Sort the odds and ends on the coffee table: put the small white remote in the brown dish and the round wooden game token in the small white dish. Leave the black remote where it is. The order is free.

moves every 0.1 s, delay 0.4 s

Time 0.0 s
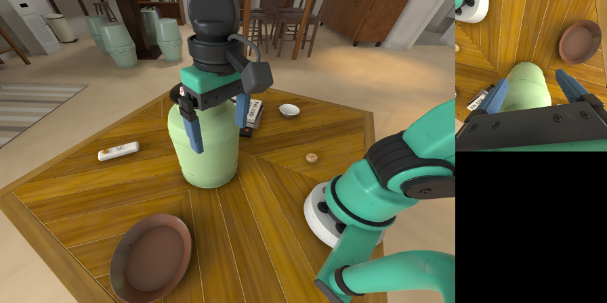C547 R498544297500600500426500433076

hold
R493503497500504502500
R483509494500511505500
R476512492500519508500
R474513492500525510500
R473514494501528511500
R473514496502529512500
R474514499504529512500
R476515501505529511500
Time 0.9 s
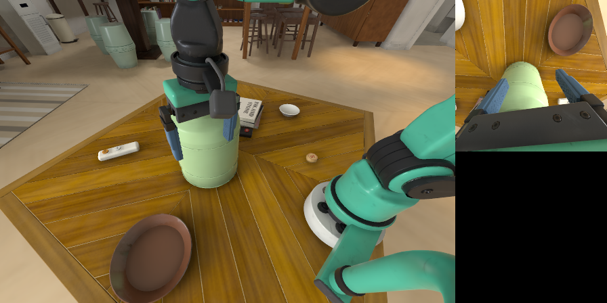C547 R490548295492600501414493450076

R476516503506530510500
R477516506507531510500
R480517509508530509500
R482517511508530508500
R483518514509531507500
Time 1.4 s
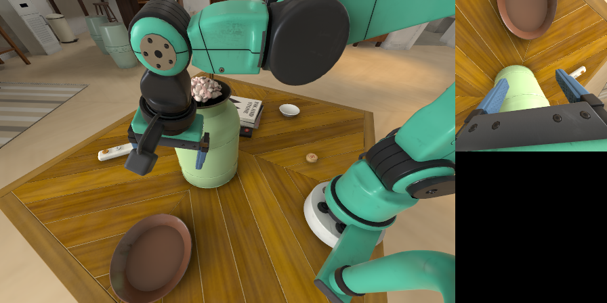C547 R476556293475595517403474501076

R486518516510531506500
R488517518511531505500
R490517519511531504500
R492517521511532503500
R495517520511531502500
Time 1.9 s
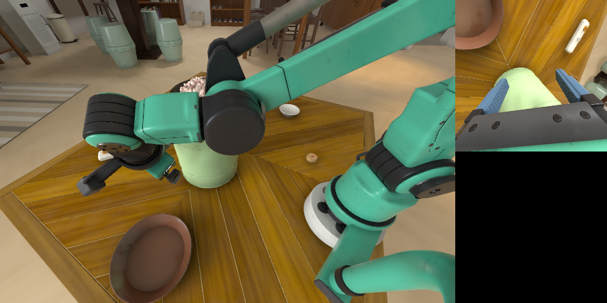C547 R465566299479586546423457547076

R497517521511532500500
R499517522511532499500
R502516521510527499500
R504515522507521498500
R505513520504513498500
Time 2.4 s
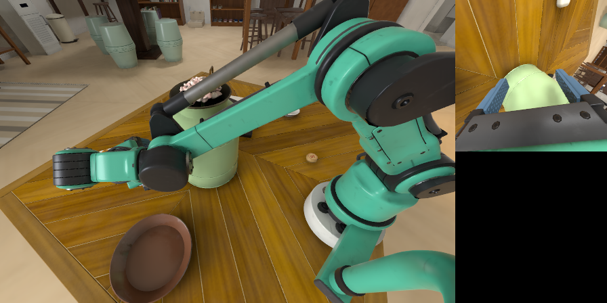C547 R461576310510573567463440571076

R505510515502505500500
R503506508
R501502503500500500500
hold
hold
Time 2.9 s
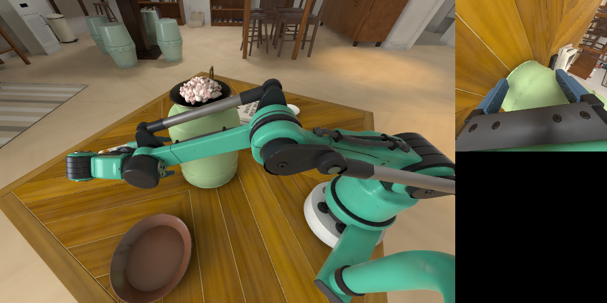C547 R462584322539563567490431571076

hold
R502500500
R505500500
R506500501
R506500501
R506500501
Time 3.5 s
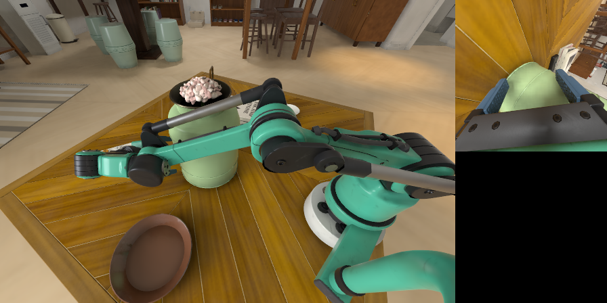C547 R463585323539563567490431571076

R506500501
R505500501
R505500500
R506500500
R506500501
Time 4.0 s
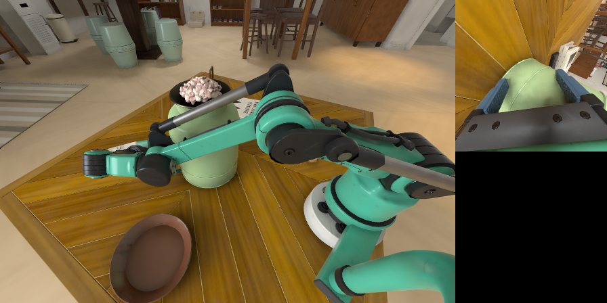C547 R467585324539563567490431571076

R506500501
R506500500
R504500500
R502500500
hold
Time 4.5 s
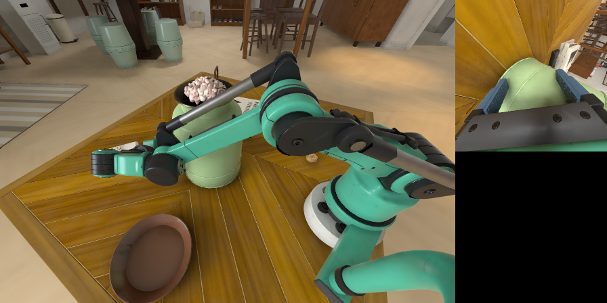C547 R469585324539563567490431571076

hold
hold
R508500501
R517500502
R521500503
R522500503
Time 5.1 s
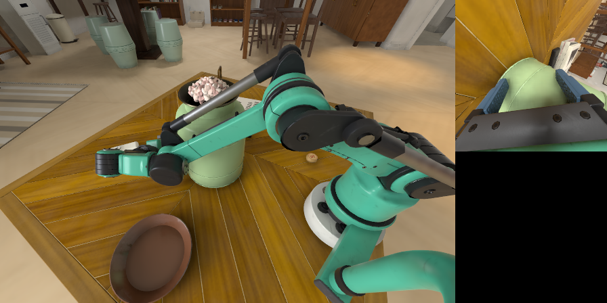C547 R471585324539563567490431571076

R522500503
R522500503
R522500503
R523500504
R522500503
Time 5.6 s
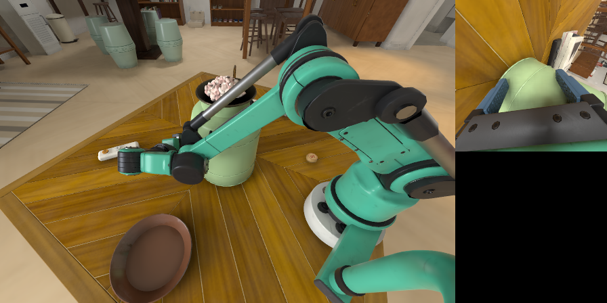C547 R480585325539563567490431571076

R522500502
R523500503
R522500503
R522500503
R522500503
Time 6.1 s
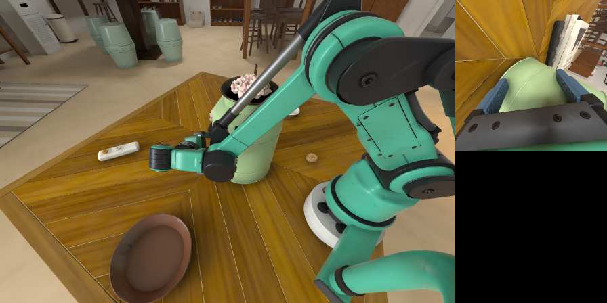C547 R492585327539563567490431571076

R522500503
R522500503
R519500503
R515500502
R509500501
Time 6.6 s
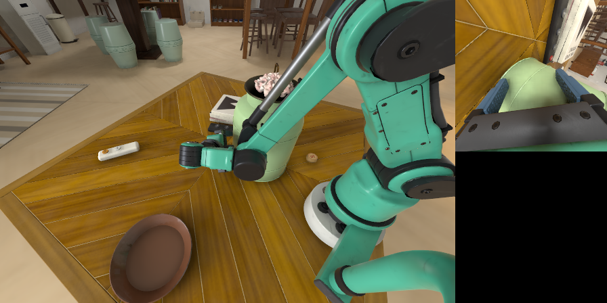C547 R505585329539563567490431571076

hold
hold
hold
R486498500499497500500
R471497499498492499500
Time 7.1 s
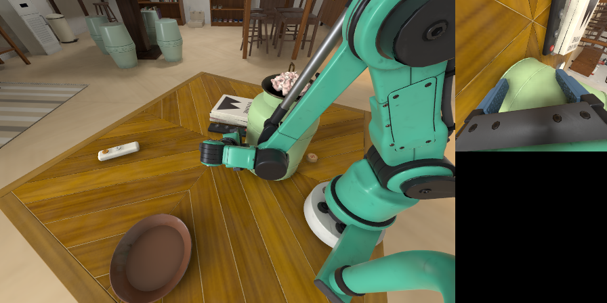C547 R513585330539563567490431571076

R465498500496484497500
R463499503494475496500
R465500504493471494500
R467500504494471493500
R469501504495472493500
R468501504495471492500
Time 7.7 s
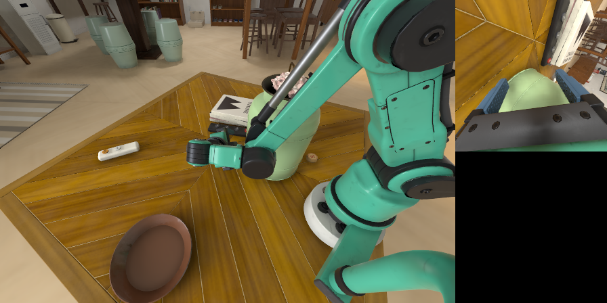C547 R503584330532565569479433572076

R469501505497471492500
R469501505498471492500
R469500505499471491500
R469500505500470491500
R470501504501470491500
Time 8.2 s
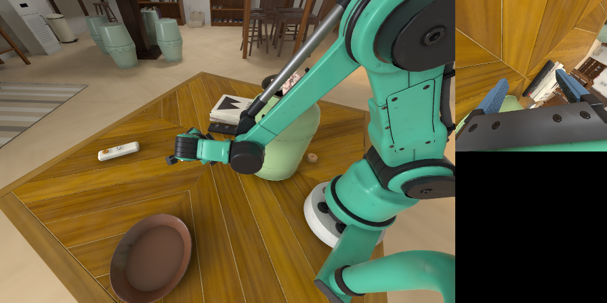C547 R484584332502571571436447555076

R470501504502470491500
R470501505504471492500
R469501504505470492500
R469500504506470492500
R470500504506470493500
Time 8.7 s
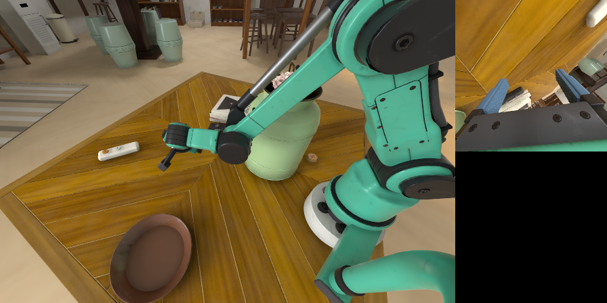C547 R467585334476573564408461511076

R470501503507470494500
R469501503508469495500
R470500503509470496500
R470500504509470497500
R468501504509469498500
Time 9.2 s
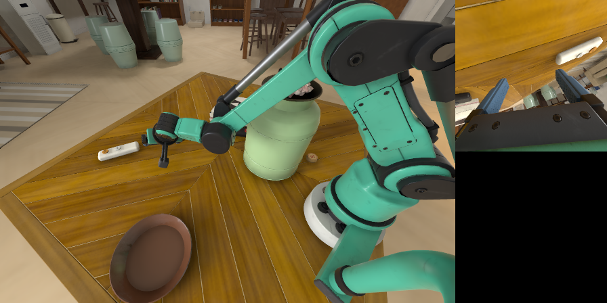C547 R450585337455573551413477456076

R467501503509470499500
R470500503507477500500
R475500503505485500500
R485501502503493500500
hold
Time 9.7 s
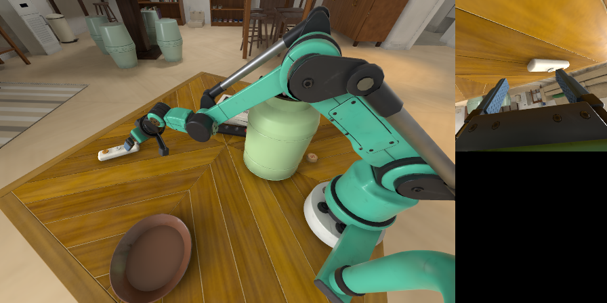C547 R433585338436570530451493413076

R500500500
hold
R500501500
R496507501500499500500
R492514502
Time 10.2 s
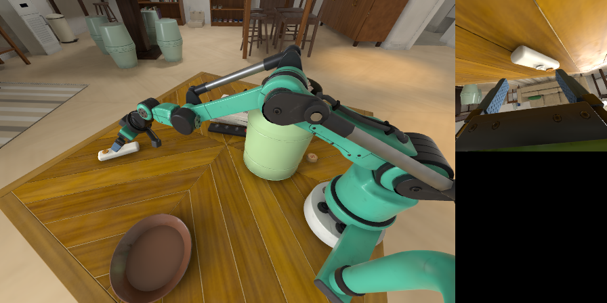C547 R422586339430568519474500404076

R494518502
R497519501
R500515500
R500511500
R500505500
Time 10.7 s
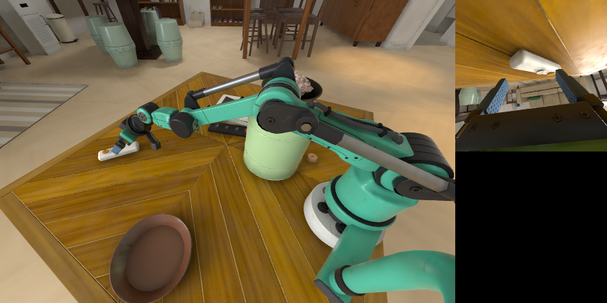C547 R420590340430568519474500403076

hold
hold
R500500500500500500460
R500500500500500500460
R500500500500500500460
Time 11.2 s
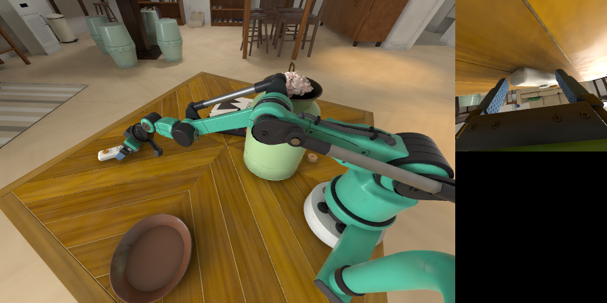C547 R420596340429568519474500403076

hold
R500500500500500500460
R500500500500500500460
R500500500500500500490
R500500500500500500490
R500500500500500500490
hold
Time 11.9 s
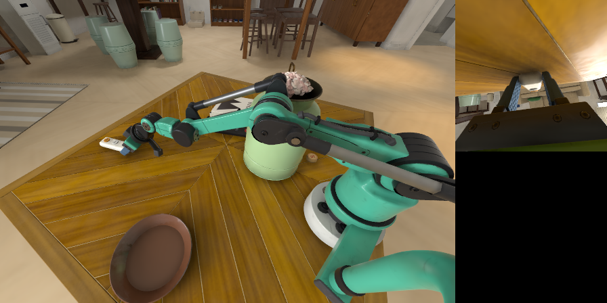C547 R420596340430568519474500403035

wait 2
R500490499
R501480498
R502479496
R503482494
R502490495
hold
R500499499
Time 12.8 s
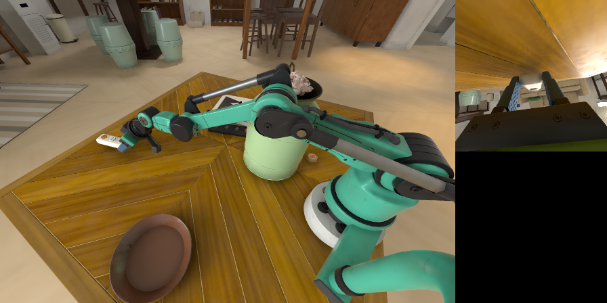C547 R420590340430569519474500403035

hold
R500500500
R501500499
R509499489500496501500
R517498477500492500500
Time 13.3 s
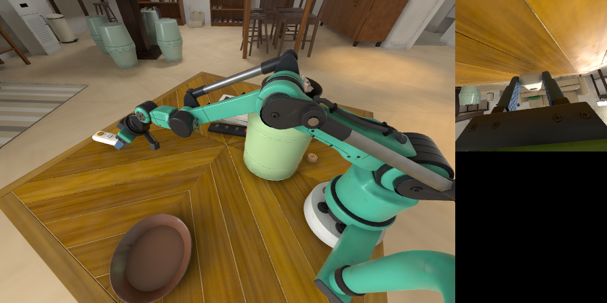C547 R421587338430568519474500403035

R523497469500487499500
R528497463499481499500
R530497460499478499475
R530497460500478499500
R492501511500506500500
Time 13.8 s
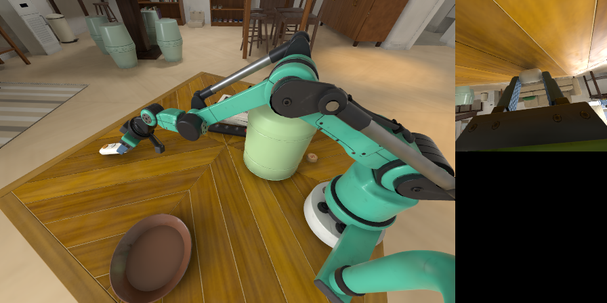C547 R426586331428568513482500402028

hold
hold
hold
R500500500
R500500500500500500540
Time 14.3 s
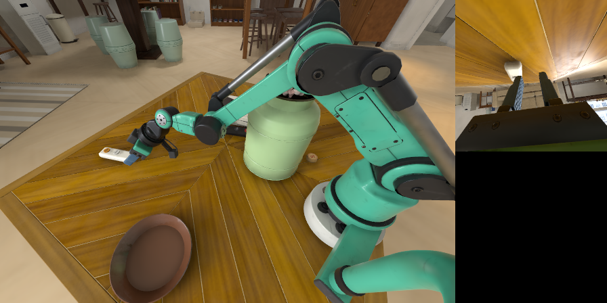C547 R433585323428569501498500400015

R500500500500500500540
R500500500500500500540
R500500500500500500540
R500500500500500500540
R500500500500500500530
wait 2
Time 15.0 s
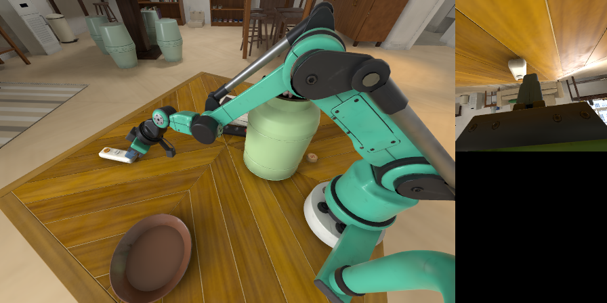C547 R433585323427569502497500400019

R497500502500501500500
R489501507500504498500
R481503513500507495500
R475506517499510493500
R475511516499511493500
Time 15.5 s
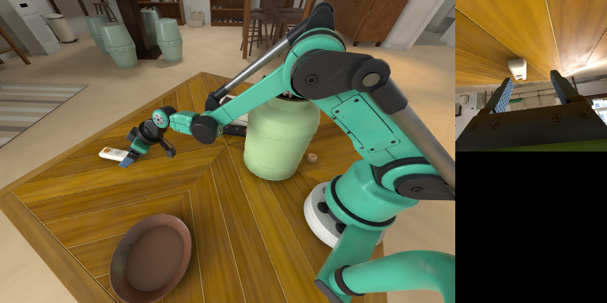C547 R433585323427569502497500400060

R484517511499509495500
R493519505500505498494
R498518502
R500514500
R500507500
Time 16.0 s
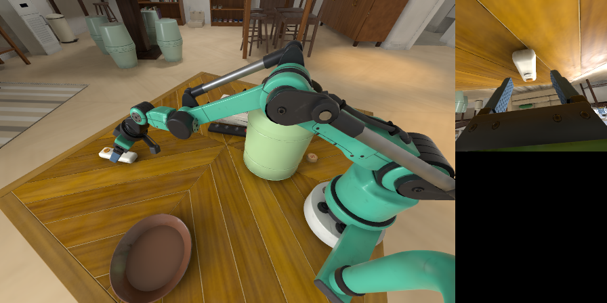C547 R422588330435575511483500402060

hold
hold
R500500500500500500460
R500500500500500500460
R500500500500500500490
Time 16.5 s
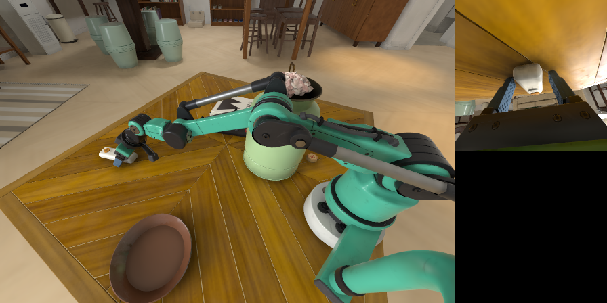C547 R421596331437576514478500402054

R500500500500500500490
R500496500500500500490
R500486500
R500476500
R500474501
R500478501
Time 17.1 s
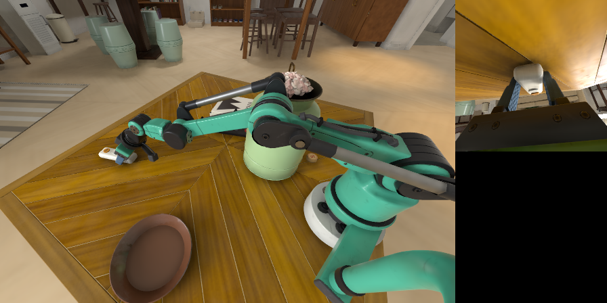C547 R420596331437576514478500402035

R500488500
hold
hold
R507500491500498500500
R516499480500494500500
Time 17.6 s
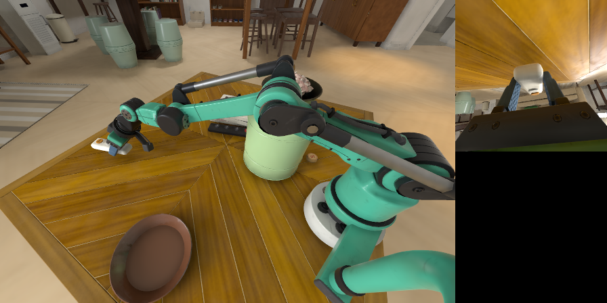C547 R420586331437577514478500402035

R523499469500489500500
R527499463500485500500
R530498460500483500500
R530498460500482500500
R530499460500482499500
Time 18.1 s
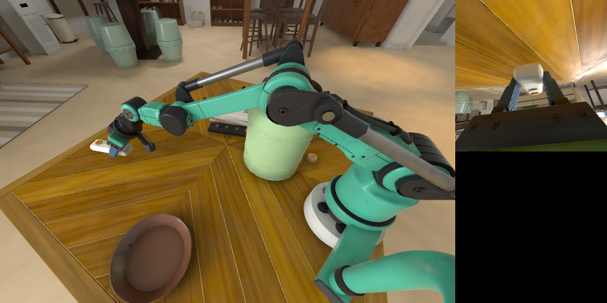C547 R424585327437576511482500402035

R530499461500482499500
R531499459500482500500
R531499459499482500500
R531500459499482500500
R532501458500482500500
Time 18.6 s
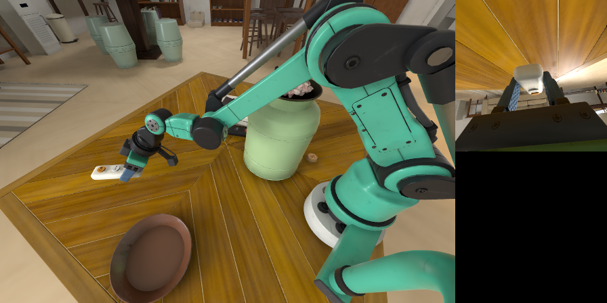C547 R440584307436577492513501401035

R531502459500482500500
R529503462500483500500
R524504469500488500500
R517505478500493500500
R509503488
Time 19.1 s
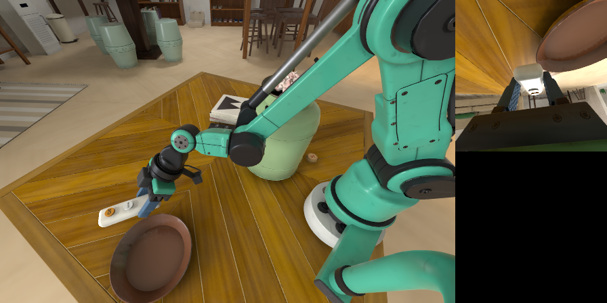C547 R457584285442577472544500410035

hold
hold
hold
R500510500
R500519501
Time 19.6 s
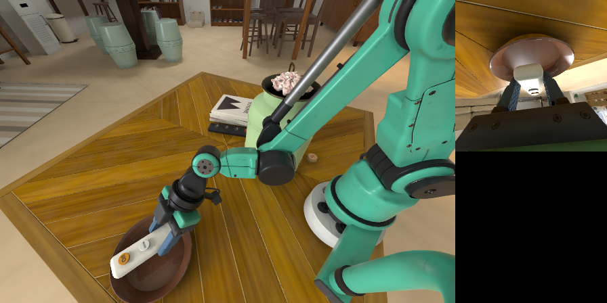C547 R469586270448577461561501420035

R499519501
R500514500500500499500
R500507500
hold
hold
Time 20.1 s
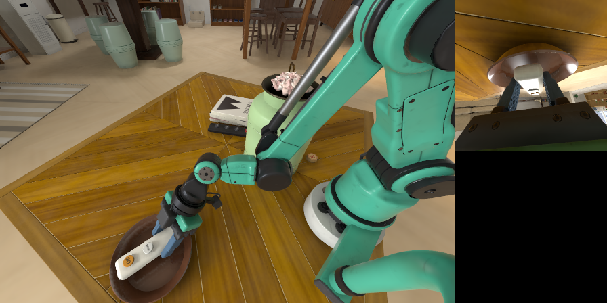C547 R469591271448576461561501420035

R500501500500500500515
R500501500500500500513
hold
hold
hold
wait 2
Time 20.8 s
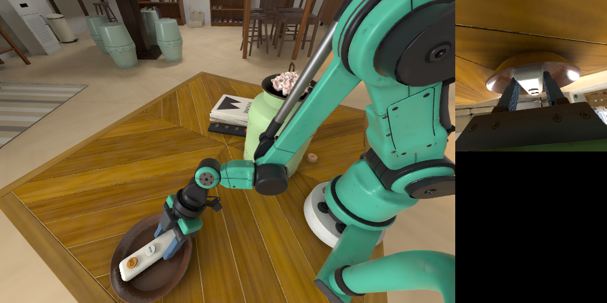C547 R469594270449577461561500421039

hold
R499485501
R500470502
R507461506500501500500
R515456512500502500504
R521454517500503499500
R525456519500504499508
R527459520499505499500
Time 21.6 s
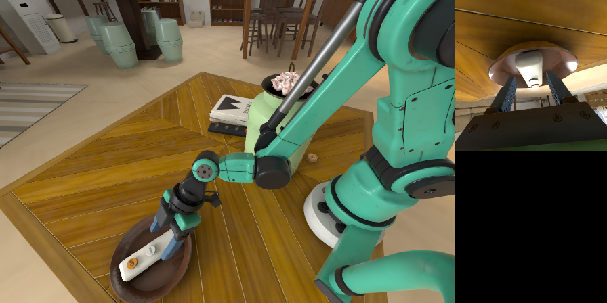C547 R468587271449577461561500421048

R529459523499505499504
R530460524500505499500
R530461524500504499504
R531463526500504499500
R532464528500505499504
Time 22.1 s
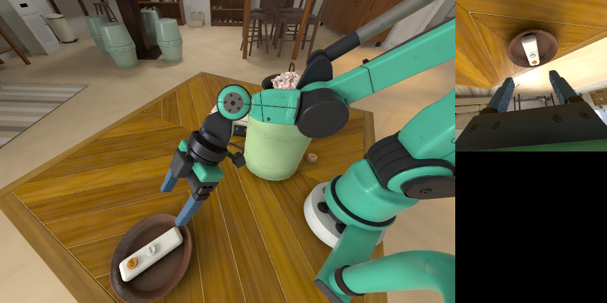C547 R480563280448578464556499417056

R533467528499505499500
R534470529499505499504
R535473530500504499500
R536474532500504499500
R538477534500505498500
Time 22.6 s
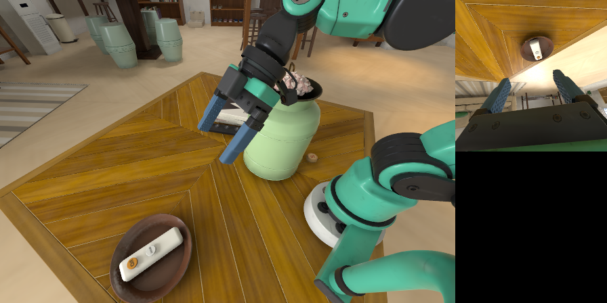C547 R497542295447579469548498412068

R539481534500505498500
R540485535499505499500
R542488535499505499500
R543495533500504498500
R543503531500504498500
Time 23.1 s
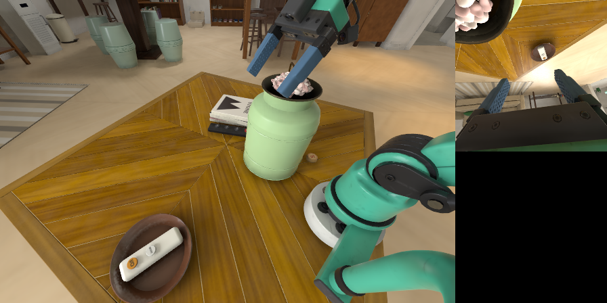C547 R516527312446580473540496408072

R541513526500504499500
R540523522500504499500
R537532515499504498500
R534540510499505498500
R528547506500505498500
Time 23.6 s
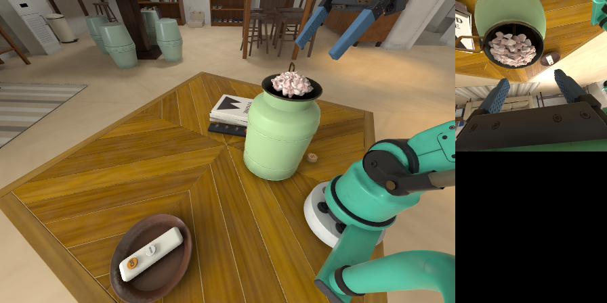C547 R539523329446581477532494405072

R522550503500504498500
R516553501500504498500
R509554500499505499500
R500555498499504499500
R494553497500504498500
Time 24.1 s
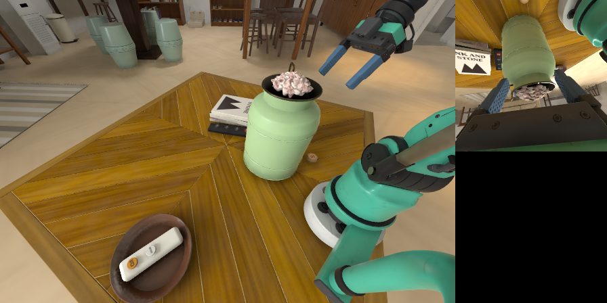C547 R557541337445581481523493403072

R490545497
R489537497500502499500
R490527497
R493518498
R497509499
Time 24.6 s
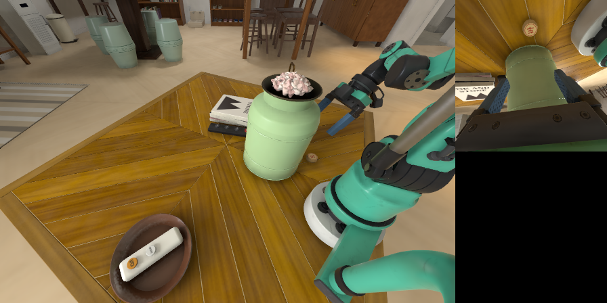C547 R560571336445582484516492402072

hold
R500500500
hold
R499500500
R495500499
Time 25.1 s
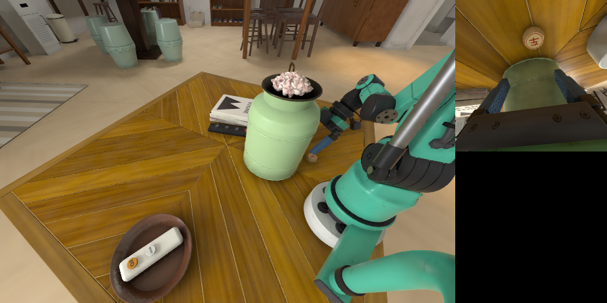C547 R556584335446583485514491401072

R491500499
R489500499
R489500499
R487501498
R483501498500500500497
R479500498500500500496
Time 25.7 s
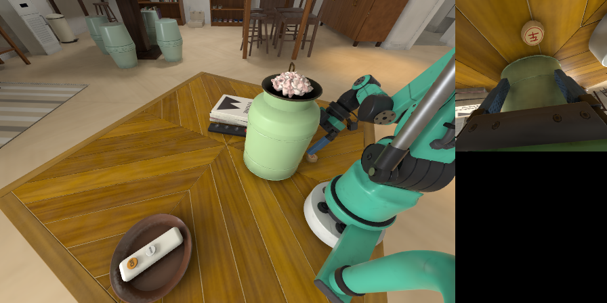C547 R553584335446583485514491401072

R477500497500500500509
R476500497
R476499497
R475499497
R475500497
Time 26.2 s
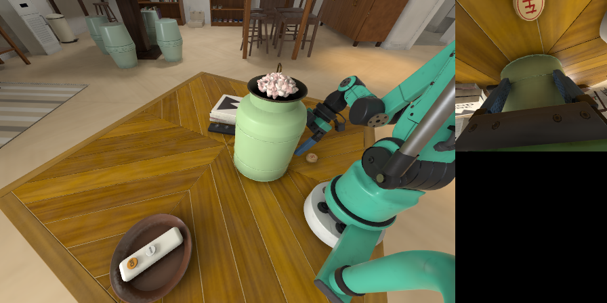C547 R544585334446583485514491401068

R475500496
R475500497
R475500497
R475500497
R475500497
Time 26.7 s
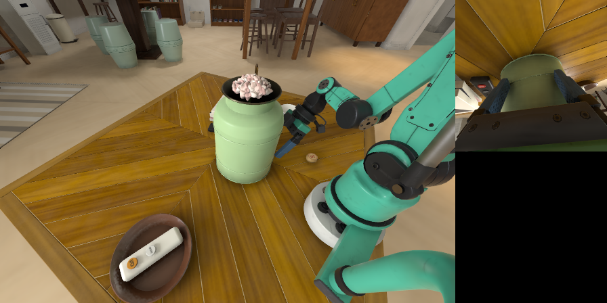C547 R531585332446583485514491401071

R475500497
R476499497
R476499497
R479500497
R484500498
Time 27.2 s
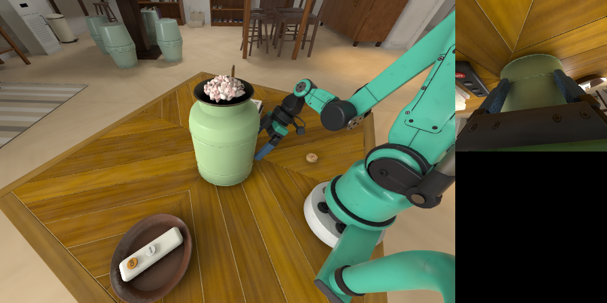C547 R517585330446583485514491401071

R491500499
hold
hold
hold
R513499502500503499500
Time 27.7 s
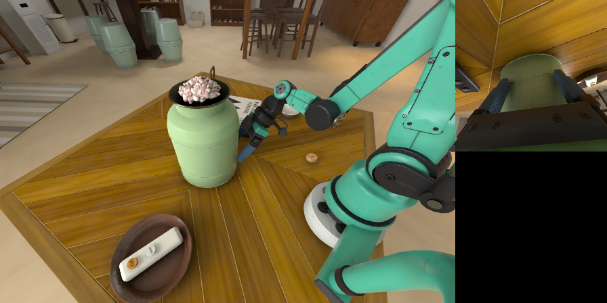C547 R506585328446583485514491401071

R525498504500507496500
R530499505501514491500
R529500505501520487497
R529501504500524485507
R529501504498525485490
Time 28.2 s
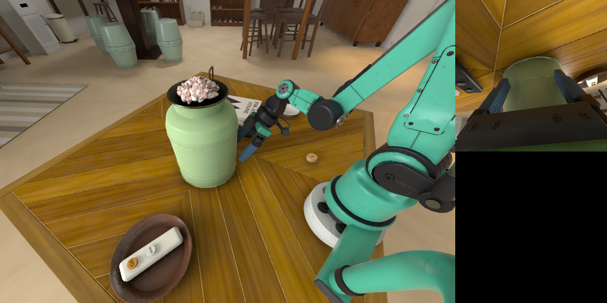C547 R510584329447584487510491401071

R528501504497525485500
R528501503496525485491
R528500502494525486500
R528500501492525487496
R527500500491525487500
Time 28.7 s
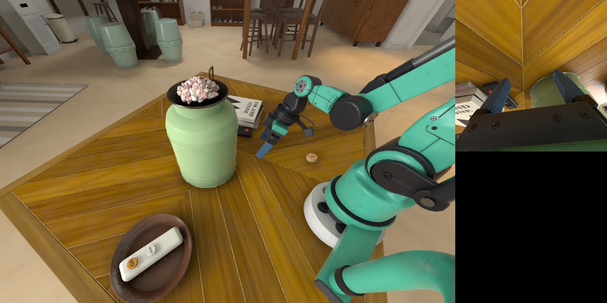C547 R525584332468595504468493405068

R527500500490525488500
R526500500489525489500
R525500499488525490500
R525501498488525492500
R525501498487525493500
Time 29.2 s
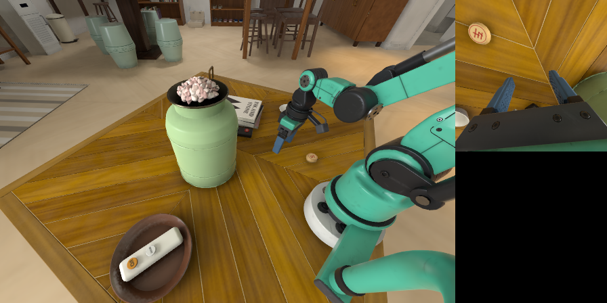C547 R541584332495600499427496432055

R525502497486525494500
R524503497486524496500
R523505498489519497500
R520506498492513498500
R512504498496506499500
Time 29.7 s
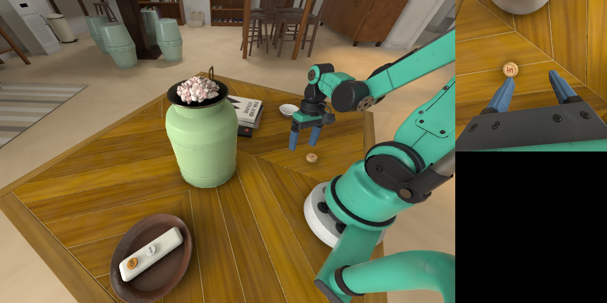C547 R556585332504596472402499479055

R504501499499502500500
R500500500
hold
R500502501
R500510501
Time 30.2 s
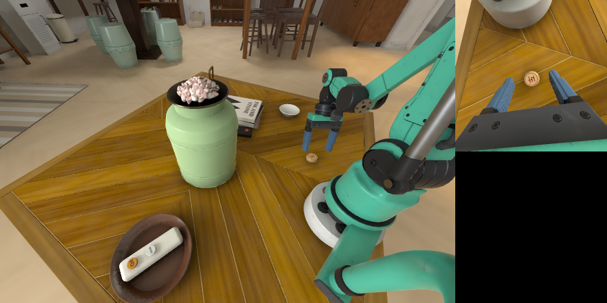C547 R564587331500592460400500501055

R500517501
R500519501
R500517501500500500494
R500512501
R500506500
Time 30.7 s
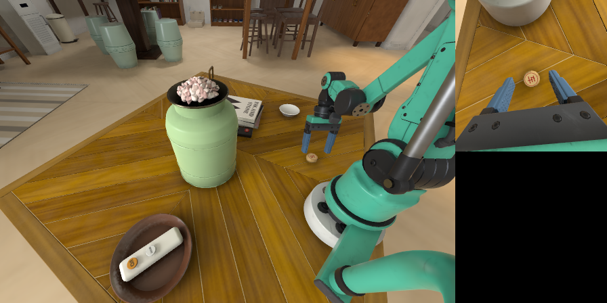C547 R564590331500592460400500501055

R500503500500500500504
hold
hold
R500499500500500500460
R500500500500499500460
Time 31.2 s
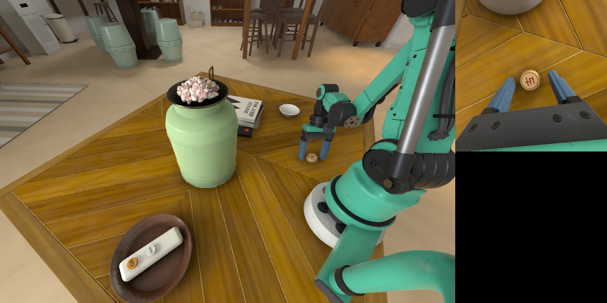C547 R564597331500592460400500501050

R500500500500499500468
R500500500500500500500
R500499500
R501490500
R501481500
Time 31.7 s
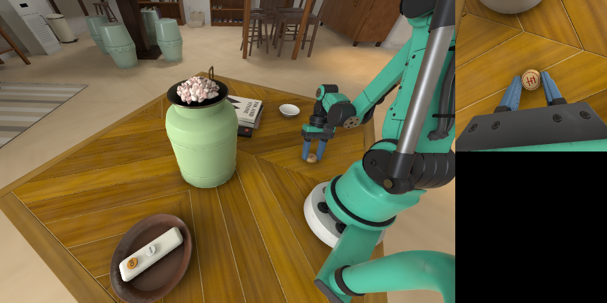C547 R564597331500592460400500500031

R500478500
R500481500
R500489500
hold
hold
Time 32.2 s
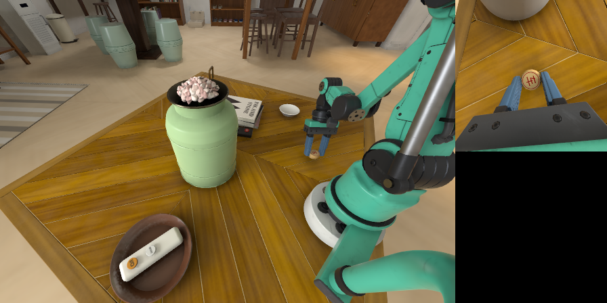C547 R565591331500592460400500501031

hold
R499500514500502500500
R499499530500504500500
R499498543500507500500
R498498550501509500500
R497498555501510500500
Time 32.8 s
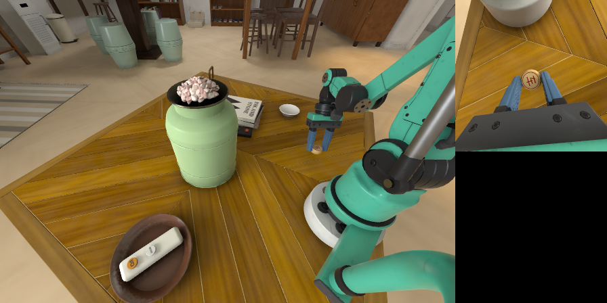C547 R565587331500592460400500501031

R498499555500510500500
R498499555500510500500
R497500555501510500500
R497502556501510500500
R498504553501510500500
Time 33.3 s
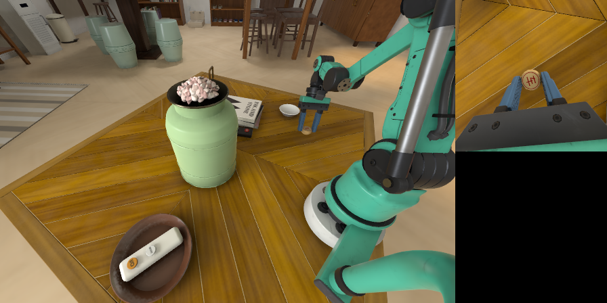C547 R563586355494592460401500514031

R499507544501508500500
R499508530501504500500
R499506515
R499502504
hold
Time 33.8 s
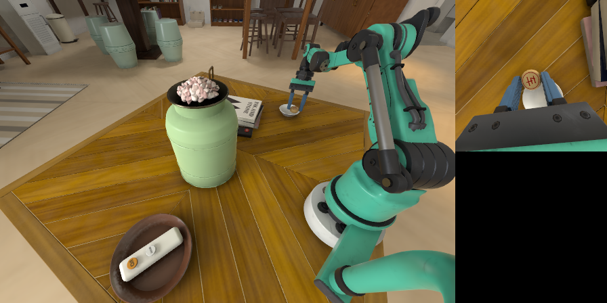C547 R562587385487591462405500532031

hold
R501505502500508500500
R502510504500515500500
R501511503500511500500
R500509501
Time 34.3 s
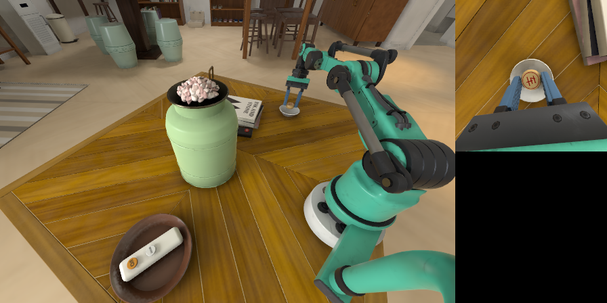C547 R561589393486592463407500536031

R500505500
hold
hold
R500500500500500500514
R500500500500500500504
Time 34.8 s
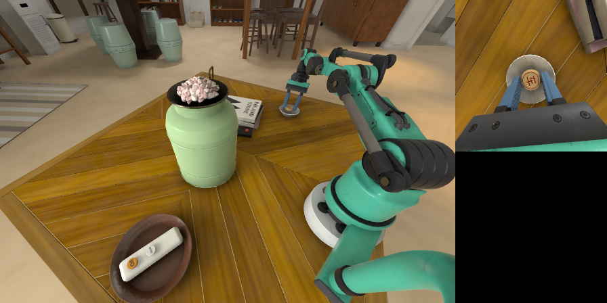C547 R562593394481592465413500549031

hold
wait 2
R500500500500500500497
hold
hold
R500498500
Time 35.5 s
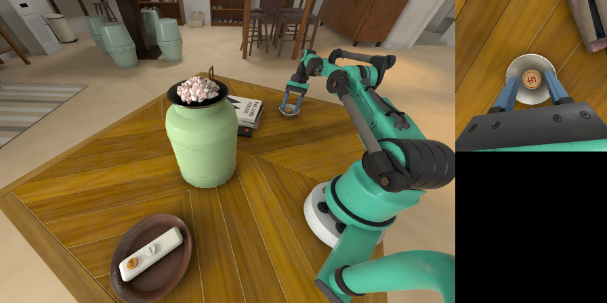C547 R562593394481592465413500549036

R500497500
hold
R500499500500500500505
hold
hold
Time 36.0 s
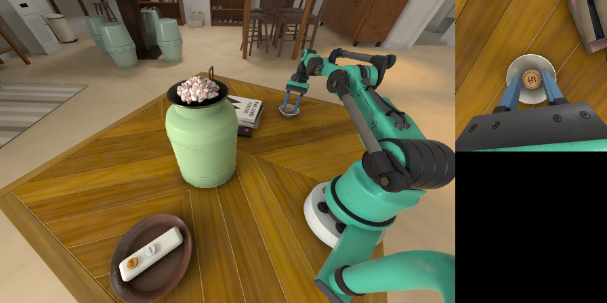C547 R562593394481592465413500549033

hold
hold
R500500500500500500497
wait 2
R500490500500500500507
R500479499500500500517
R500471494
R500467488500500500540
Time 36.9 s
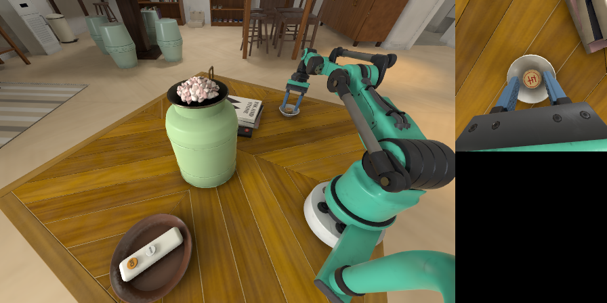C547 R562592394481592465413500549038

R500468480
R500473474
R500481476
R500488482
R500494490
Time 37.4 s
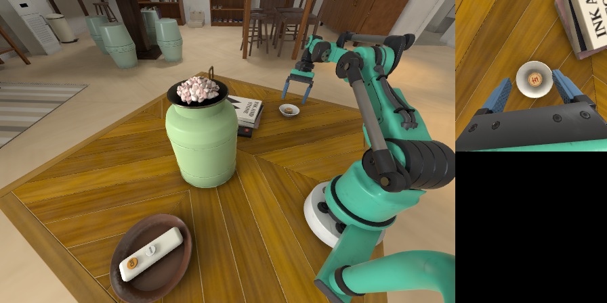C547 R562581391481592466413500549075

hold
hold
hold
hold
hold
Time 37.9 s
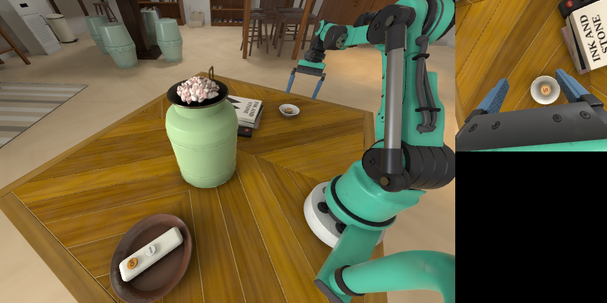C547 R562571381481592466413500549075

hold
hold
hold
hold
hold
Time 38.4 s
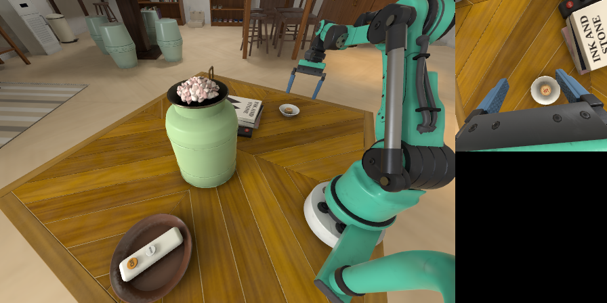C547 R562571381481592465413500549075

hold
hold
hold
hold
hold
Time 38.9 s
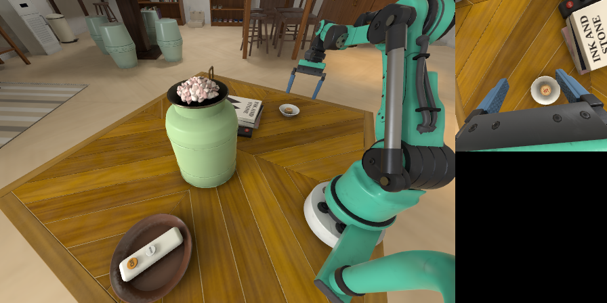C547 R562571381481592465413500549075

done
